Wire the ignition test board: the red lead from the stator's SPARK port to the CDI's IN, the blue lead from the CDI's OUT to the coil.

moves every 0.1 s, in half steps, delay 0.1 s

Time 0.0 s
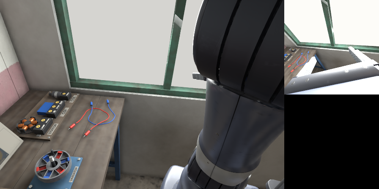C535 R561571387479545587595489529110e521509280

hold
R493502502500498500500
R482504505499494499500
R464510510497488500500
R443514516496482502500
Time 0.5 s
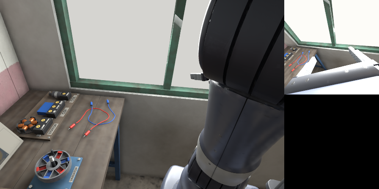C535 R557572388475546585594489534110e523508279

R425518521494474500500
R408522525494468497500
R401526527494468497500
R399526525494468500500
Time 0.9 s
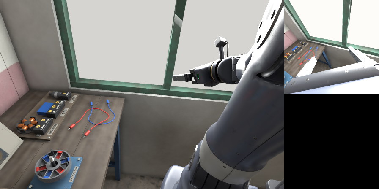C535 R538577393458550576584490553110e536506280

R397526525493466499500
R398524527493466499500
R398524527493466499500
R401524527494466497500
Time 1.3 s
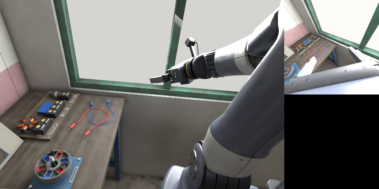C535 R515583398441554560568493573110e545502295

R402524525494466497500
R401524524494466497500
R402524525494468497500
R402524525496468496500
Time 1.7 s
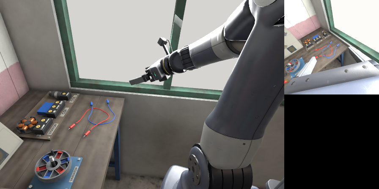C535 R496588403431558544550495586110e546501309

R404524524496468496500
R404524524496468496500
R402524525496468496500
R408522525496468496500
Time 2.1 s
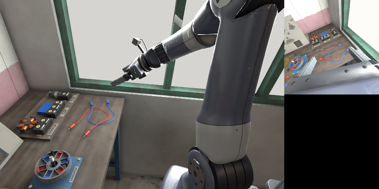C535 R475593409425562524528496596110e539504329

R406522523496468496500
R409522523497470495500
R416522522498472496500
R427518518498476496500
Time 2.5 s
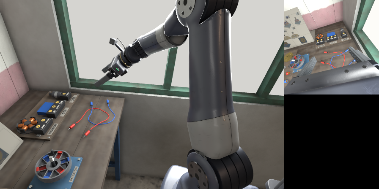C535 R454599414425566504504499600110e529511345

R448512513498482496500
R466508507499488499500
R485502505
R494500500
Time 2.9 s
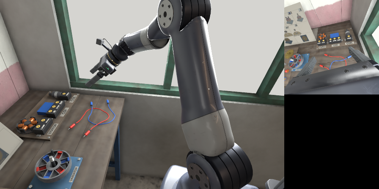C535 R444602417426567494492501600110e521519355

hold
hold
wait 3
R501496499
hold
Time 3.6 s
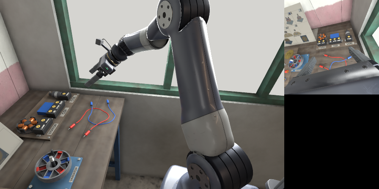C535 R443601417426567494492500600110e521519355

hold
R501500499501498499492
R501504496503494500500
R497512492506490500472
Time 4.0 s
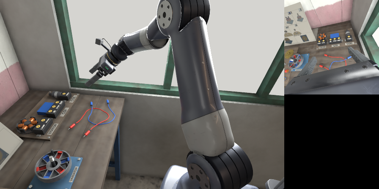C535 R443602416426567493490499599102e520519355

R494526489510482501500
R489536485513474501460
R488544481516470501500
R489544479516468501460
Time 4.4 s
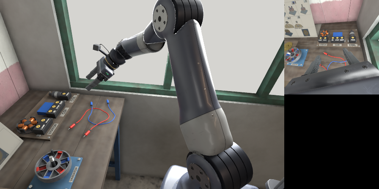C535 R441609413428568486473490596066e517523359

R489544479517466499467
R488546481517466499473
R487546478516466501500
R489546479517468502500
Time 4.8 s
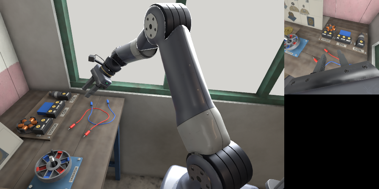C535 R438620409433570476449479583031e512529363

R490544481518468500500
R490544481517468499500
R489544479516468501500
R488544481516466501500
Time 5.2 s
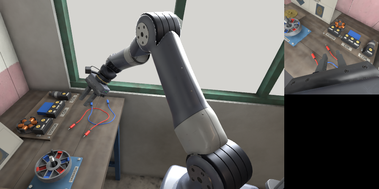C535 R436630405439574470430469565030e508534366

R490544481517468499500
R491540484516472501500
R495528488510478501500
R497518492506486500500
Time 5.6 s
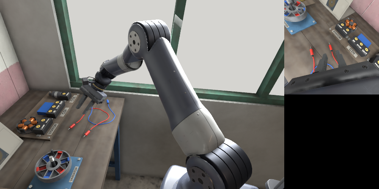C535 R433638401446577465418463545030e503540367

R498508496
R500502497503498500500
hold
hold
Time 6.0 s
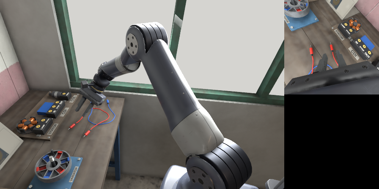C535 R433640401448578465417463541030e502540367

R500502497498502496500
R494508495495500490500
R485516489491500484500
R476524484487500475500
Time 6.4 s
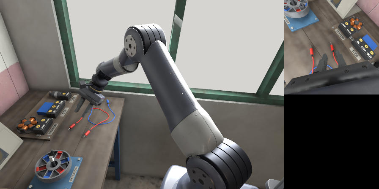C535 R431642400453580463415470543030e499543368

R474528482486500471500
R474530482486500471500
R479532484487500475500
R482534487490498481500
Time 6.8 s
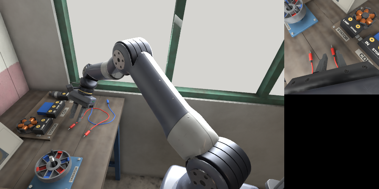C535 R425649396471584453411494545030e491555369

R490530493495500488500
R496526496497500495500
R500516497
R501510499
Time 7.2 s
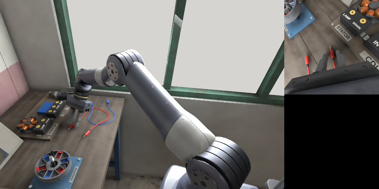C535 R424655395476584451410500544030e487562370

hold
hold
R500502497501500499492
R498500496501500499470
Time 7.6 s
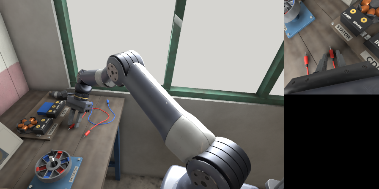C535 R424655395476584451410500544025e487563370

R501500496500500500500
hold
hold
hold
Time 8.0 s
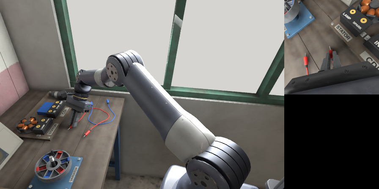C535 R423655395476584451410500544010e487562370

R503496497503498503500
R503492497507494504500
R500482497512490505500
R500476497516484509500
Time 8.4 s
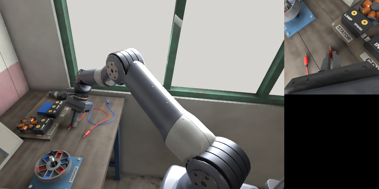C535 R423653395476586454409496540010e487559368

R500470497521480513500
R497466497525476514500
R493466496526476516500
R493470496525476514500
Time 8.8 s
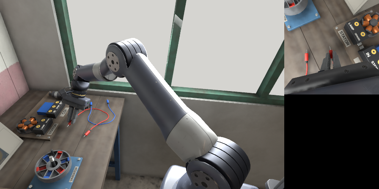C535 R422647394473590466405480522010e489549363

R491472498525476514500
R487474496525476514500
R486474495526476516500
R487476496526476516500
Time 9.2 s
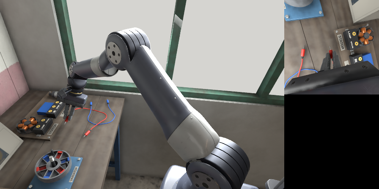C535 R419641394469592478405468500010e490541358

R484478497525476514500
R481480497525476514500
R480480498525476514500
R481482497526476516500
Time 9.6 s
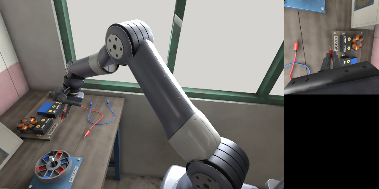C535 R415637393462592489412460475010e491536353

R480484495526476516500
R479484497525476514500
R477488498525476514500
R477490498526476516500
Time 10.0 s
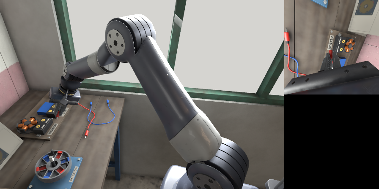C535 R410634393453588499423458451010e492533350

R477490498525478514500
R477490498525476514500
R477492498526476516500
R477492498525476517500
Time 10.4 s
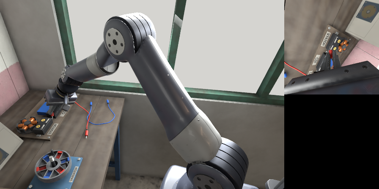C535 R405633393444583506436462433010e492532349

R477494498524476516500
R477496498526476516500
R477498498526474516500
R479498500526474516500
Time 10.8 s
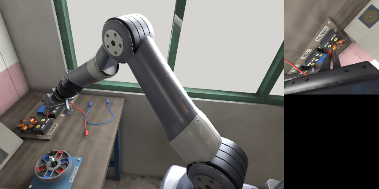C535 R400632393433573510456471415010e490533348

R480498501526476516500
R480498501526476516500
R482500500526476516500
R484500499526476516500
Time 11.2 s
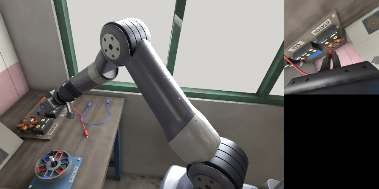C535 R395632393423563510476485404010e489536350

R486500501523478513500
R490500502519482512500
R494500500513486509500
R497500500510490507500
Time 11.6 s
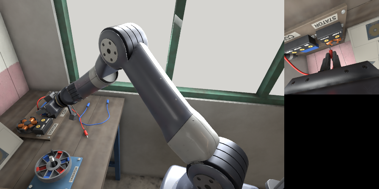C535 R392633393417555507490497401010e487539352

hold
hold
hold
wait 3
R504506501
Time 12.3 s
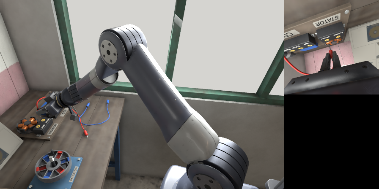C535 R392633393416554507492500400010e487540353

R507512504
R507518504
R506520503
R503518500
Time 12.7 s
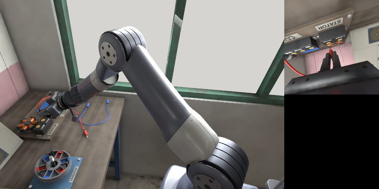C535 R393637394416554507492500400010e486542354

R501512499
R501508499
R503508500
R503510500
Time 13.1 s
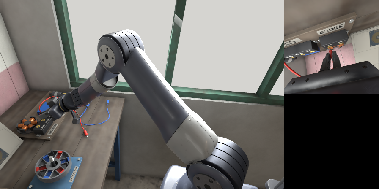C535 R393640394416554506492500400010e486544355

R503512500
R503510500
hold
hold
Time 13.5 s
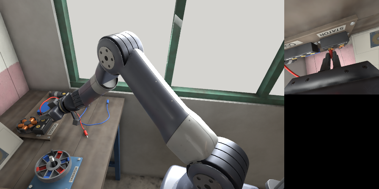C535 R393641394416554506492500400010e485545355

R503512500
R501522501
R501524501
R501522501
hold
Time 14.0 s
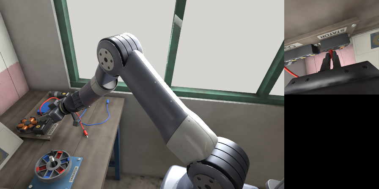C535 R393642394415553506492500400010e485546356

R503520500
R503512500
R503504500
R503500500
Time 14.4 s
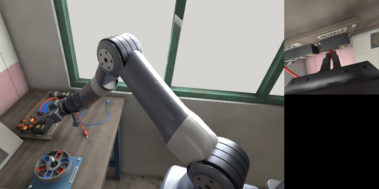C535 R393642394415553506492500400010e485546356

R503496500
hold
hold
R504498501500500500514
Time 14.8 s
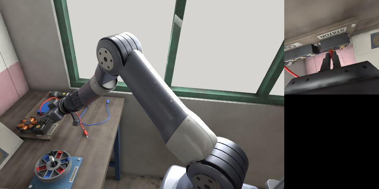C535 R393642394416554506492500400010e485545356

hold
R508488500
R515476498500500500504
R527458497
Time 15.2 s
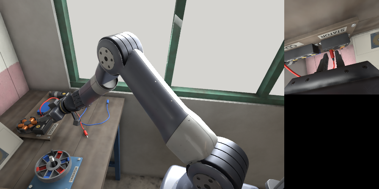C535 R394641394416554506492500400026e486543355

R532448497
R528454496
R520468496
R511482499
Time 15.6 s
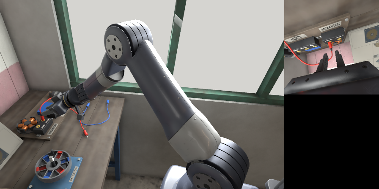C535 R400632393416554507492500400026e492535353

hold
hold
hold
R507500498498502496500
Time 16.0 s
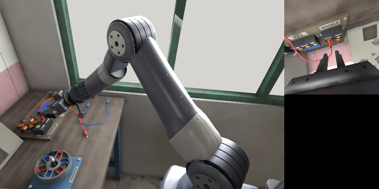C535 R401630394416554506492499400026e492535353

R515502498494504492500
R527504497485508487500
R538508497480512480503
R542506498478514477500
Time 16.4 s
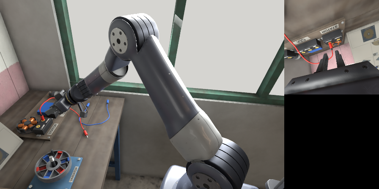C535 R406631393423563506486491401029e495532352

R545506498475514474500
R548508497473514473500
R548508497476514473500
R545508498476514473500
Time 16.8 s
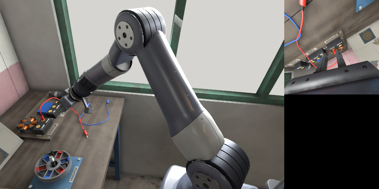C535 R416633392436577500473477407029e498529351

R545506498475516474500
R545506498475516474500
R544506496476514476500
R547508496475514474500
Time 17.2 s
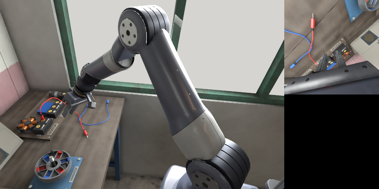C535 R424634392449586492459468415029e499528352

R544506496475514474500
R542506498477514474500
R544506499477514474500
R544506496475514474500
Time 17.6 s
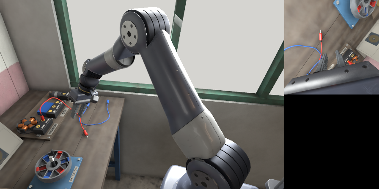C535 R434636391467592478442462428029e500530355

R544506496475514474500
R541506499478514477500
R538506499479512478500
R528502498482508484500
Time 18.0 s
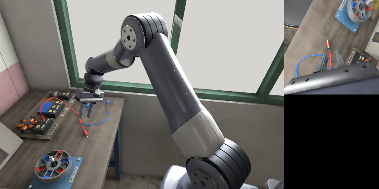C535 R443638391480591464428462442029e500534360

R518502498490506491500
hold
R503498497499500499500
R501498499
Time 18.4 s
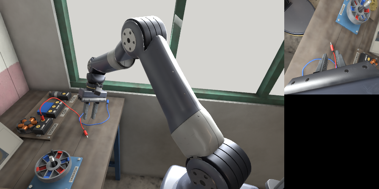C535 R445638391483590460425462446029e500535361

hold
hold
R500502497500500494500
R500508494499500489500
R495514490498498482500
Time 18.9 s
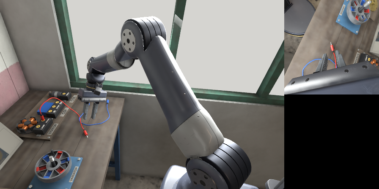C535 R445638391486591460424464446029e498537361

R495520488497498473500
R494526486497498468500
R492526485497498468500
R492526485497498468500
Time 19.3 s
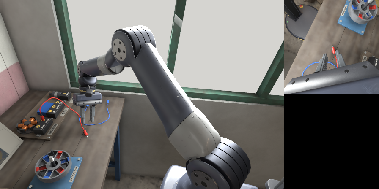C535 R444644388506590457419479445029e490546362

R493526483497498468500
R495530485496496472500
R497532489496498478500
R500532494499500486500
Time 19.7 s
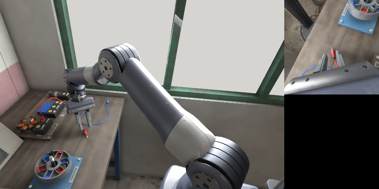C535 R442650385527585455417497444029e481560362

R500526497500500494500
R500516497
R501508499
hold
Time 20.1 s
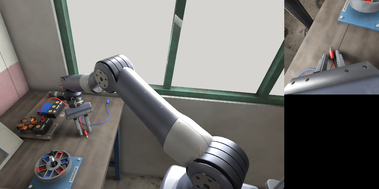C535 R442655384531584455417500444029e480564363

hold
R501504499500500500472
hold
hold
hold
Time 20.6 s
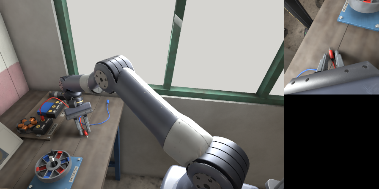C535 R441655384530584454417500444015e480564363

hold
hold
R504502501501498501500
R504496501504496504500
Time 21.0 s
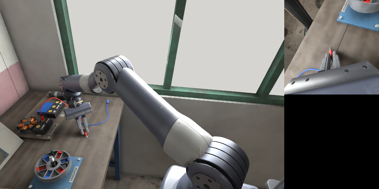C535 R441655384530584454417500444011e480564363

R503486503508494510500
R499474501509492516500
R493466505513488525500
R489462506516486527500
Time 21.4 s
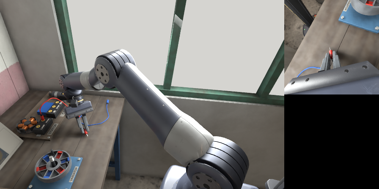C535 R441651385525589461421496439011e483553360

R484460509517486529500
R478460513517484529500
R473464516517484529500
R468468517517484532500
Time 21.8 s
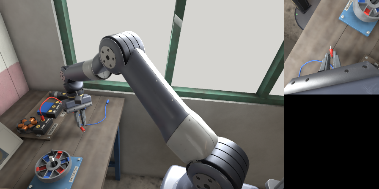C535 R437643387508596475430488430005e488541355

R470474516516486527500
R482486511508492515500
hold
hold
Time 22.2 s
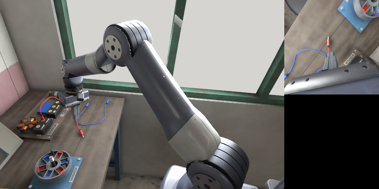C535 R431639390495598483439484423000e490537353

hold
R503502497498502496510
R507506495495506490520
R510512492491510484500
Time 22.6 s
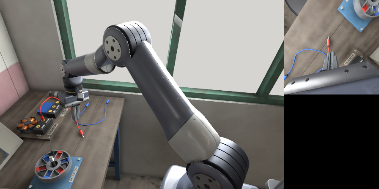C535 R432640390498598482436485424010e489539354

R512516489486512477519
R512520487484514473500
R512522487483516471500
R514522488481518470500
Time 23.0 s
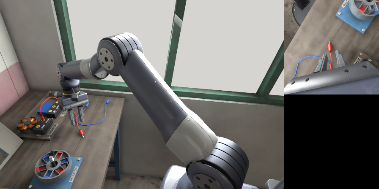C535 R434644388514594470426490433029e484549357

R514524488484516470500
R514526488486514474500
R511528488487512478500
R508530494491508486500
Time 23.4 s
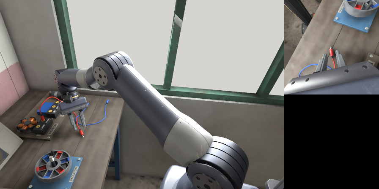C535 R436650385528586457418499443029e479563361

R503528497495504493500
R501520499
R501512499
hold
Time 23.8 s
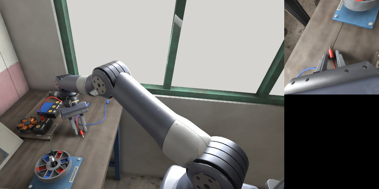C535 R437655385530584455417500444029e478569363

hold
R504500496
R507500493500500500471
hold
hold
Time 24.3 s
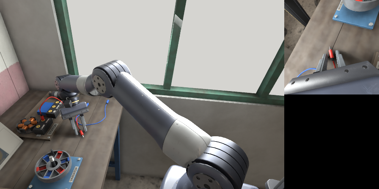C535 R437655384530584455417500444025e478568362

hold
hold
hold
hold
R503496500503498503500
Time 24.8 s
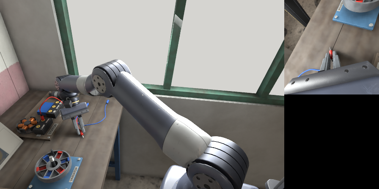C535 R437655384530584454417500444011e478568362

R500488500505496507500
R499478501508492512500
R497470503511490518500
R493462505514486523500
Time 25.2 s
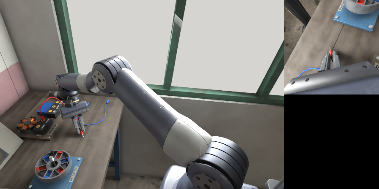C535 R437652384526588460420497441011e480559360

R488460508516484527500
R482462511517484529500
R477464514517484529500
R473466516517484529500
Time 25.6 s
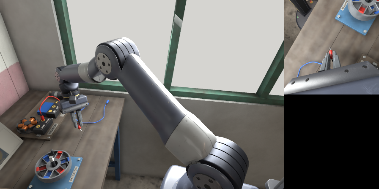C535 R434645386513595471427490432011e484548356

R470470519516484530500
R467472522516484530500
R464474522517484529500
R462478522517484529500
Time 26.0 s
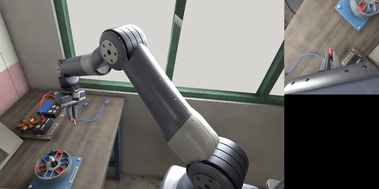C535 R426638391492599485441484421011e489538352

R460482523517484529500
R458482526516484530500
R456484525516484530500
R458488526517484529500
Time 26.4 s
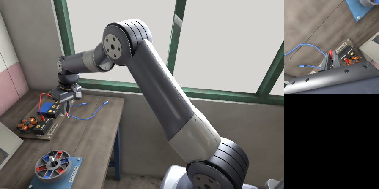C535 R418634396474597494453483413011e490536352

R459490525517484529500
R459494525517484529500
R459496525516484530500
R460498523516484530500
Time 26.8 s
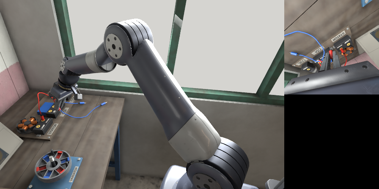C535 R407633402452588503470486406011e490537354

R462498522516484530500
R464500519517484529500
R468500517517484529500
R474502514514486526500
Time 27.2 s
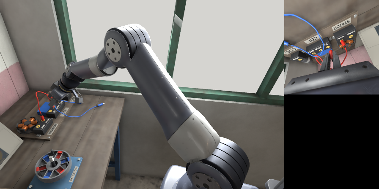C535 R398633407434575506484493402011e489541357

R479502511513488522500
R488500508509492516500
R493500505506494511500
hold
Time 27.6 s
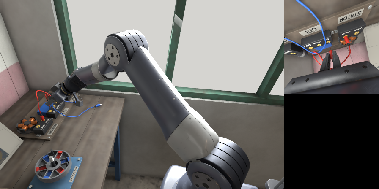C535 R395634410424565506491499400011e489545360

hold
hold
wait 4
R501504499
R500510497
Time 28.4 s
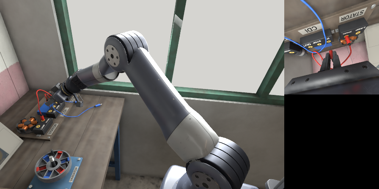C535 R394634410423563506492500400011e489545360

R500516497
R500518497
R500516500
R500512500
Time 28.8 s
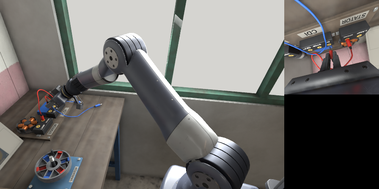C535 R394638410423563506492500400011e487548361

R503510500
R501508499
R501508499
R501512499
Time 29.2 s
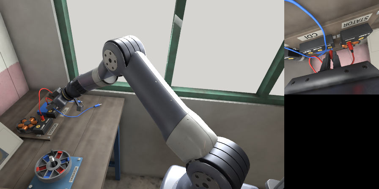C535 R394640410423563506492500400011e487549361

R501512499
hold
hold
R501514499
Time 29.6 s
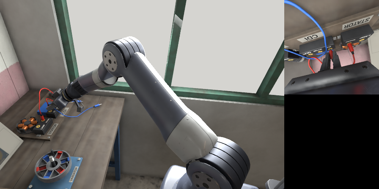C535 R394641410422563506492500400011e487550362

R501522499
R501526499
R501530499
R501528499
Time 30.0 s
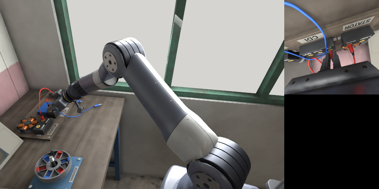C535 R394643410422562506493500400011e486551362

hold
R501512499
R501504499
R501498499
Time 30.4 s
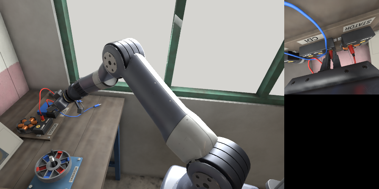C535 R394643410422563506493500400011e486551362

R501494499
hold
hold
R501496499500500500513
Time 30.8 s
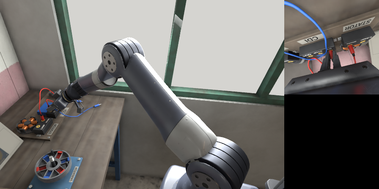C535 R394643410423563506492500400011e486550362

R504494498499500501514
R508486500
R515476498500500500505
R524458497
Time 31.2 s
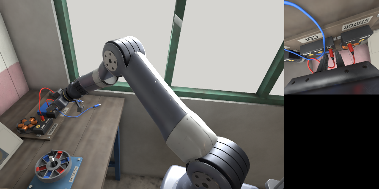C535 R395640410423563506492500400025e488548361

R530446497
R527450497
R520466496
R510484498
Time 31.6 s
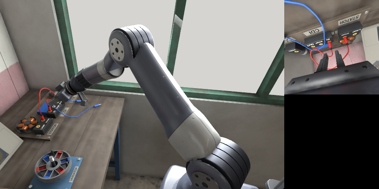C535 R400630409423563506492500400025e493540359

hold
hold
R505498497504498496500
R511500497507496490503
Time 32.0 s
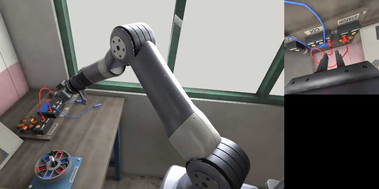C535 R401630409423563506493500400025e493539359

R518502495512494481500
R525504493516492474500
R528502490518492471500
R529502491520490469500
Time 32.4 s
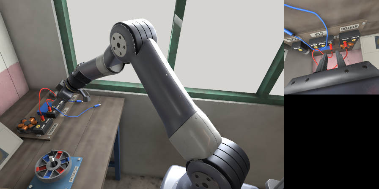C535 R405630408435576510500512401028e493536355

R531504493518490468500
R531504493519490466500
R529504491519490466500
R531502490519490466500
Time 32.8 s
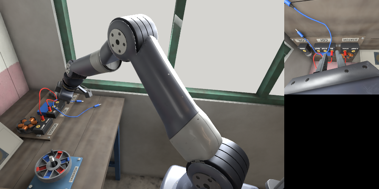C535 R411632406455588516513525404028e492533351

R531502493520490469500
R529502491521490468500
R529504491519490466500
R526502491518490468500
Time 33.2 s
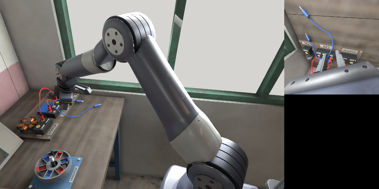C535 R417632404475593527527534410028e490532346

R528502490521490468500
R528502490521490468500
R528504490518490468500
R525502493517492472500
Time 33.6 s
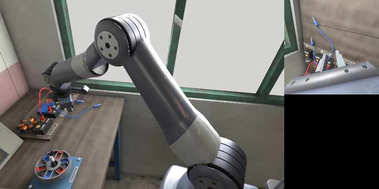C535 R423633402495592539543537418028e487532342

R517500493513494479500
R511498497506496487500
R507500498504498493500
hold
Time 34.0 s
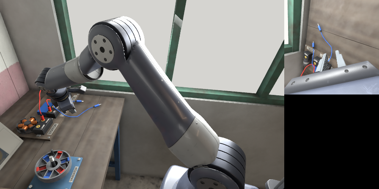C535 R426633401504589545550538422028e485533340

hold
R503498500
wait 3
R503498500
hold
hold
R503500500 B501499500
B505493500
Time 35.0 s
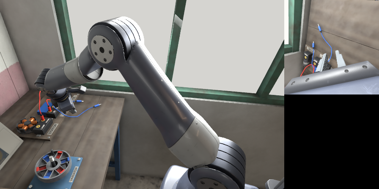C535 R426634401504589545550538422028e485533340

B513481500
B522469500
B529460499
B531457499
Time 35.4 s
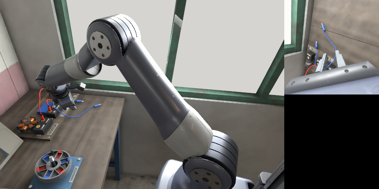C535 R423633409504589546550538422028e482533349

B528460499
B523467500
R503496497 B515479500
hold
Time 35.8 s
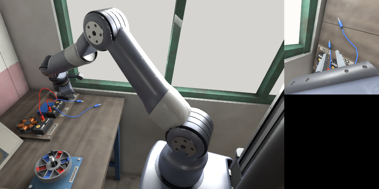C535 R415634432504589545550537422028e474533371

hold
hold
hold
hold
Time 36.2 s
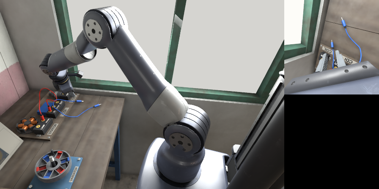C535 R415633431504589545550538422028e474533371

hold
hold
R503496503497502497500
R505494507495506493497
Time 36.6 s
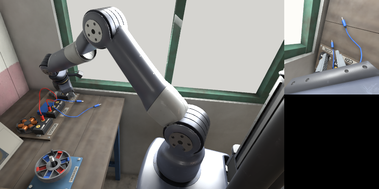C535 R415634432504589545550537422028e474534371

R506496514492510488500
R508502521486514482496
R508516524482514481500
R508532524479512481500
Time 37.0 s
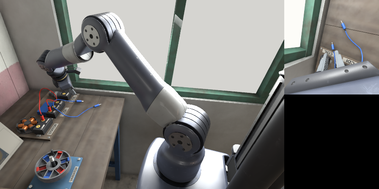C535 R416634436517591537546525415024e469542376

R508550521478512483500
R508558518481510486500
R507562517484506488500
R505558512488504492500
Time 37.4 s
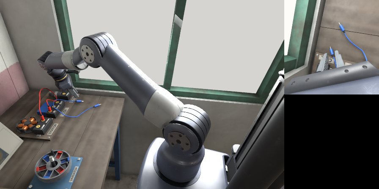C535 R417644440530593522542508409024e465556383

R505548507493502496500
R503534503496502499500
R501520501
R500508500
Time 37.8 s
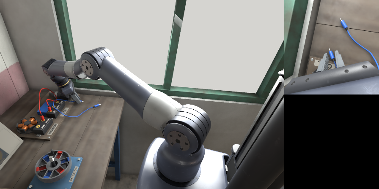C535 R418654441534593515540500408024e462568388

R501504499
hold
hold
R501496499
R501490499
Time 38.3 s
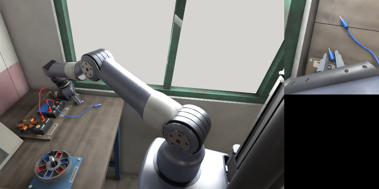C535 R418655442534593515539500408024e462569388

hold
hold
hold
R501498499500500500476
hold
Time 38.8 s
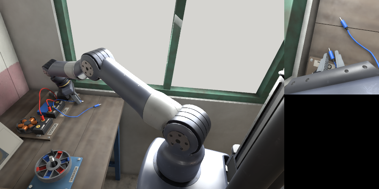C535 R418654442534593515540500408024e462569388

hold
R503498500
hold
hold
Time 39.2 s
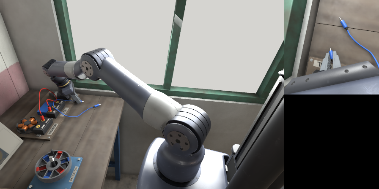C535 R418654441534593515540500408011e462568388

R501494499500500503500
R501488499500500506500
R500478497498502511500
R497468497494504519500
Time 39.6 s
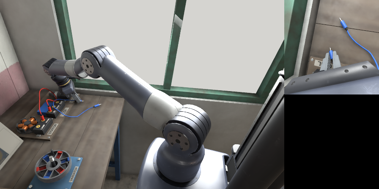C535 R418652441530594514539501408011e464564387

R494458495493506526500
R491454492492508530500
R487452491491508535500
R482456487489508536500
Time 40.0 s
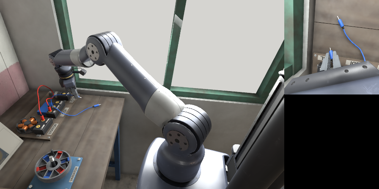C535 R415643440509599507533504406011e471550387

R478462486489508536500
R474468484491506535500
R472472483492506536500
R472476480492508536500
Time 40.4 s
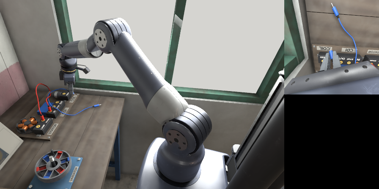C535 R409636437483599500527505404011e477541386

R471482482491508535500
R469486480489508536500
R471490482489506536500
R471492482489506536500
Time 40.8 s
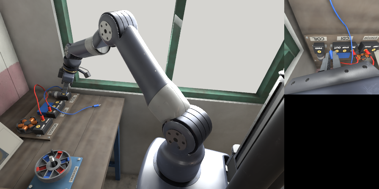C535 R403633433457590495520504402011e481536386

R471498482491508535500
R472500483491508535500
R478502486492506533500
R484504488492506530500
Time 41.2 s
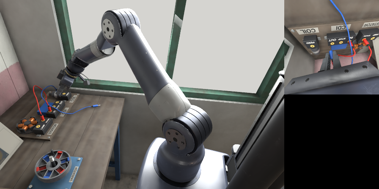C535 R397633430436576493513502401011e483536387

R488504492493506523500
R491502495497504516500
hold
R500498497500500503500
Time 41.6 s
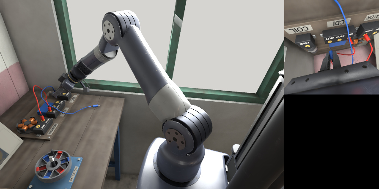C535 R395634429427568493510500400011e482537388

hold
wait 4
R500496497
hold
hold
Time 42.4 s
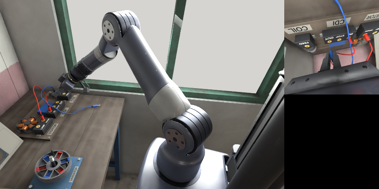C535 R394634428427568493510500401011e482537388

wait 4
R503506497
R504512496
R504518496499500501500
R503518497
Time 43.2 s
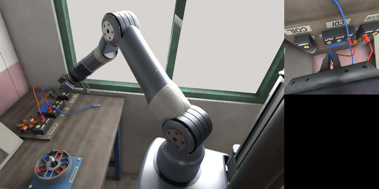C535 R395635428427568493510500401011e482538388

R503516500
R501512499
R501510499
R501508499
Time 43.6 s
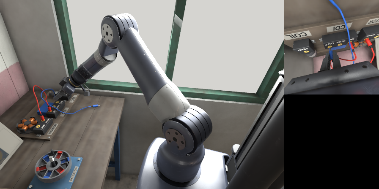C535 R395639428426567493510500401011e481540390

R501512499
R501514499
hold
hold
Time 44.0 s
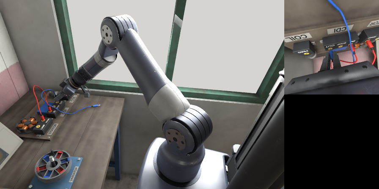C535 R395641428426567493510500401011e481541390

hold
R501514499
R501522499
R500528497
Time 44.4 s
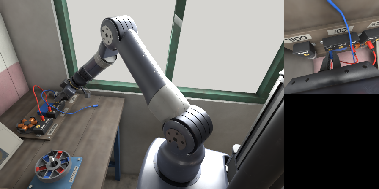C535 R395642428425566492510500401011e480542391

R500532497
hold
hold
R501514499
R501504499
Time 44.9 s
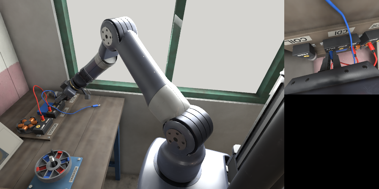C535 R395643428425566493510500401011e480543391

R501500499
R501496499
R501494499
hold
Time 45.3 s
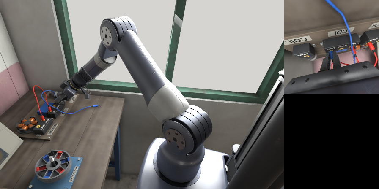C535 R395643428426567493510500400011e480542391

hold
R501496499500500500513
R501496499500500500514
R508486500
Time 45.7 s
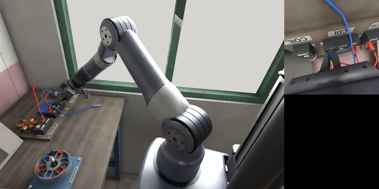C535 R395643428427567493510500400017e480542390

R516474501500500500504
R523456502
R528446501
R526450501
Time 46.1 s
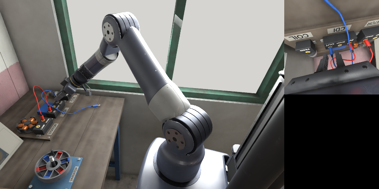C535 R397637428427567493510500400025e483538389

R518464500
R510484498
R503494500
hold
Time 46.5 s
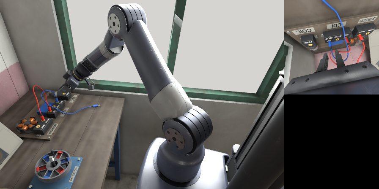C535 R401629428427567493510500400025e487532387

hold
R503498500
hold
hold
R503498500
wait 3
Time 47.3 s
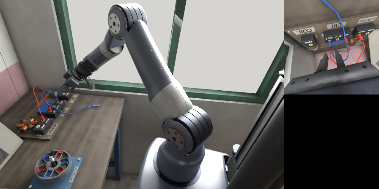C535 R401629428427567493510500400025e487532387

R508500500503498497500
R517502499507496493503
R528502498513496485500
R538504499519494479500
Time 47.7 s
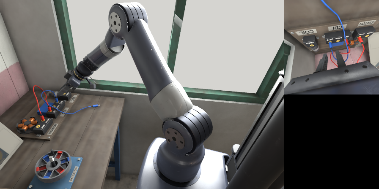C535 R405630428431572495512505401028e488530386

R545502497521490476500
R548504497520490475500
R548504497521492473500
R547506499524492473500
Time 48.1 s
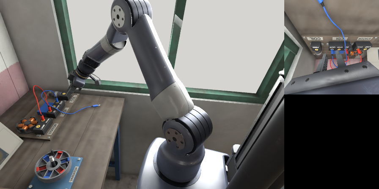C535 R413631428444583501520515403028e491526382

R549504499524490473500
R549504499523490475500
R547504499521490473500
R547504499522492472500
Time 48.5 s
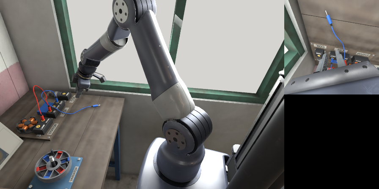C535 R425632428462592514533528410028e493521376

R549504499524492473500
R547502499524490473500
R547504499522490472500
R547504499523490475500
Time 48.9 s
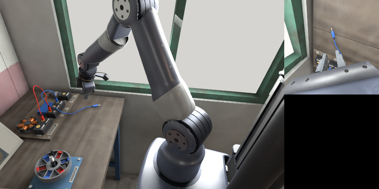C535 R435633427480594528546535418028e493518372

R545502500521492476500
R541502499520492478500
R530502500516494482500
R518500500511496488500
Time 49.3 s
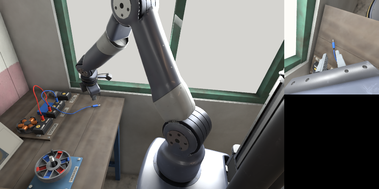C535 R443634427492591540556537426028e493517369

R508498500
hold
hold
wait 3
R501502499
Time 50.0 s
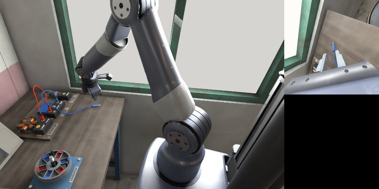C535 R444634427494590542558538428028e493517368

hold
hold
hold
R500504503498502496500
R499510504497506489500
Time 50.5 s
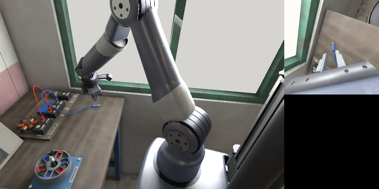C535 R444634427494590542558538428028e493517368

R498520509495512482500
R498528511493516475500
R496532513493518469500
R495534514493518469500
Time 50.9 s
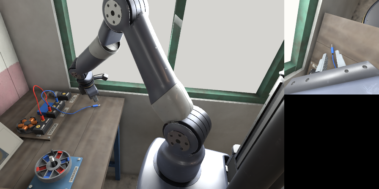C535 R443639429513592538556525421028e483526373

R495534514493518469500
R496534513491518471500
R496536513491516474500
R498536511494514476500
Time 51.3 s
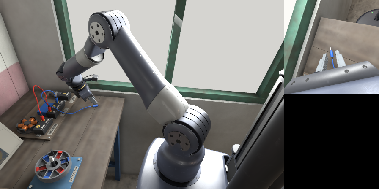C535 R442647432539588528548507412028e471542380

R500536506498510485500
R500532503498504493500
R501520501
R501510499
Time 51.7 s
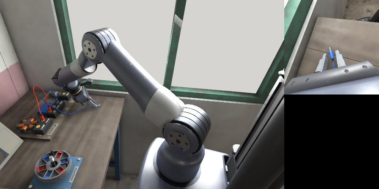C535 R442655434549584523543500410028e467552383

R501504499
hold
hold
R501504499500500500472
hold
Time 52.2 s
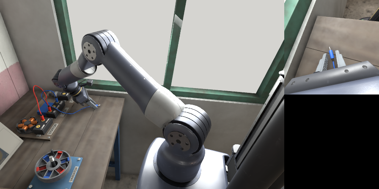C535 R442655434550584523543500410028e467552383

hold
R501504501500500503500
hold
hold
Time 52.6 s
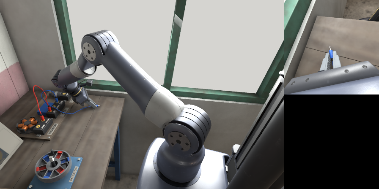C535 R442655433550584523543500410010e467552383

R501502501500500503500
R501496501500502508500
R500486503499504516500
R497472503497506521500
R492462503497510527500
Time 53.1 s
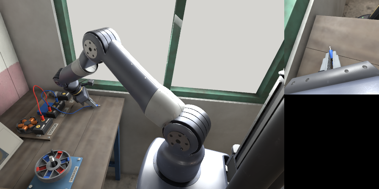C535 R441653434543587522541503409010e470546383

R486458504498512533500
R482456505496514537500
R476460508495512536500
R469464510495512536500
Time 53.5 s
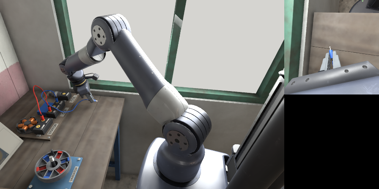C535 R438645435525595517532509405010e477538383

R465468509496514537500
R461470511496514537500
R457474512495512536500
R454476515496512537500
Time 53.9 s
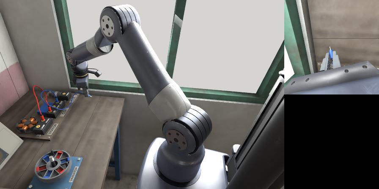C535 R429638438497599512517513402010e484532383

R454480515496514537500
R453484514496512537500
R450486514496512537500
R450488514496514537500
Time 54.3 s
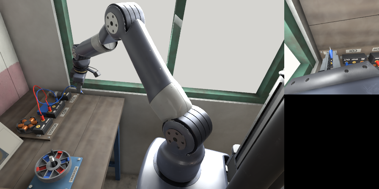C535 R420634441474596511506513401010e486531384

R448492513496514537500
R451494513496512537500
R454496513496512537500
R457498512496512537500
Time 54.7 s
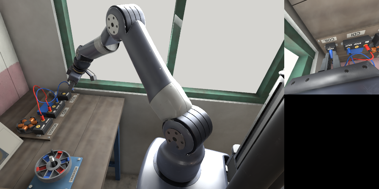C535 R407632444447584513490509401010e486534387

R459500509496512537500
R464500508496512534500
R472500507496512531500
R482502505499508526500
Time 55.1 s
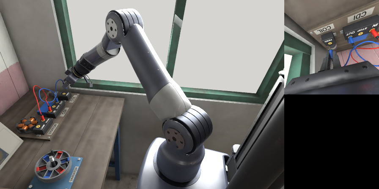C535 R399633447431571516481504402010e485537390

R489500503499506516500
R494500500500504508500
R499498499
R500496500499500501500
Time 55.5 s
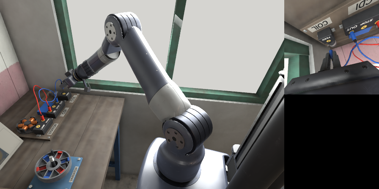C535 R396634448423561520475500403010e484539391

R500496500
R501498499
hold
hold
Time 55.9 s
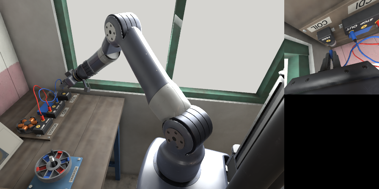C535 R396634448423561519475500403010e484539391

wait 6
R501504499
R504510498
R504516498
R503518500
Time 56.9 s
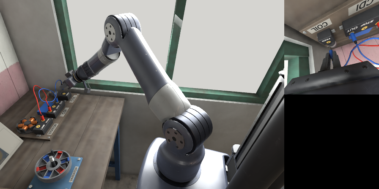C535 R397635448423561519475500403010e483540392

R500518500
R501514499
R501508499
R501506499
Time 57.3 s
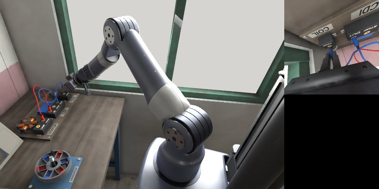C535 R397639448423561519475500403010e482542393

R501510499
R501516499
R500516500
R500506500
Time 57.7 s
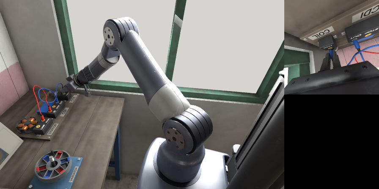C535 R397641448423561519475500403010e482543393

hold
hold
R500512500
R500520500
R500526500
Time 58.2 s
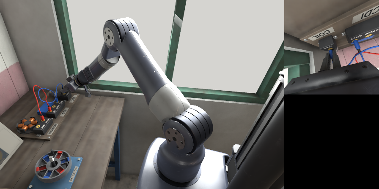C535 R397641448423560519475500403010e482544394

R500528500
R500522500
R500520500500500497500
R500512500
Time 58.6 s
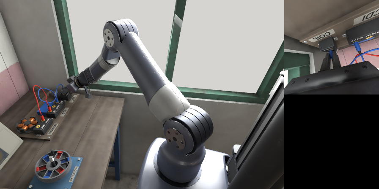C535 R397642447422560520476500403010e481545394

R500504500
R500498500
R500494500
hold
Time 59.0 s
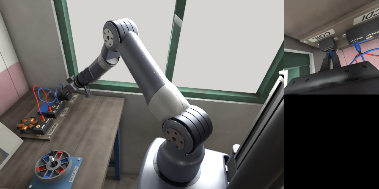C535 R397642448423561519476500403010e481544394

hold
R500496500500500500514
R503496500
R508488497
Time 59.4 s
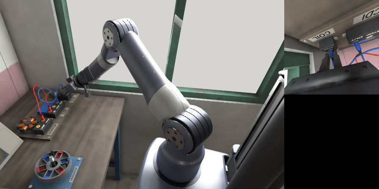C535 R397642448423561519476500403023e481544394

R514476496
R524460494
R531446493500500500506
R536438489500500497500
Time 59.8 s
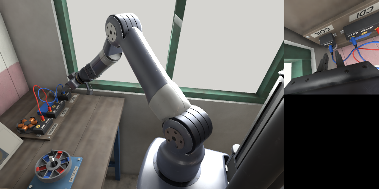C535 R401634447423561519475500403030e486537391

R540432488498500493508
R543428488496500486500
R546426487495500482508
R549422487495500479500
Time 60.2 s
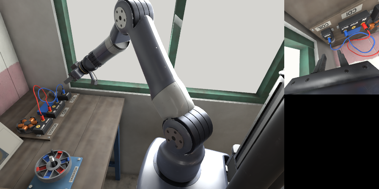C535 R409621445428567518475500403043e492528386

R548426489496500480504
R536442492498500485500
R524462494497500489500
R511480497
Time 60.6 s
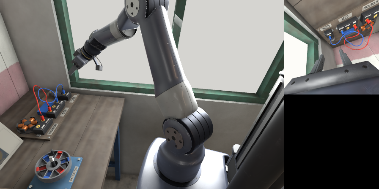C535 R417606443437576516475500403051e500518378

hold
R501500499
hold
hold
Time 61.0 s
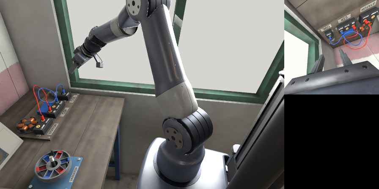C535 R418605442438577516475500403051e502517377

hold
hold
hold
hold
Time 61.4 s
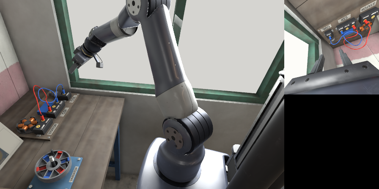C535 R418605442438577516476500403051e502517377

hold
hold
hold
hold
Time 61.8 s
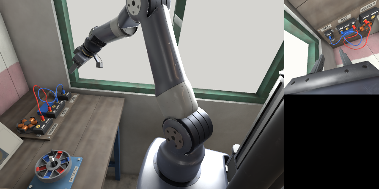C535 R418605442438577516476500403051e502517377

done
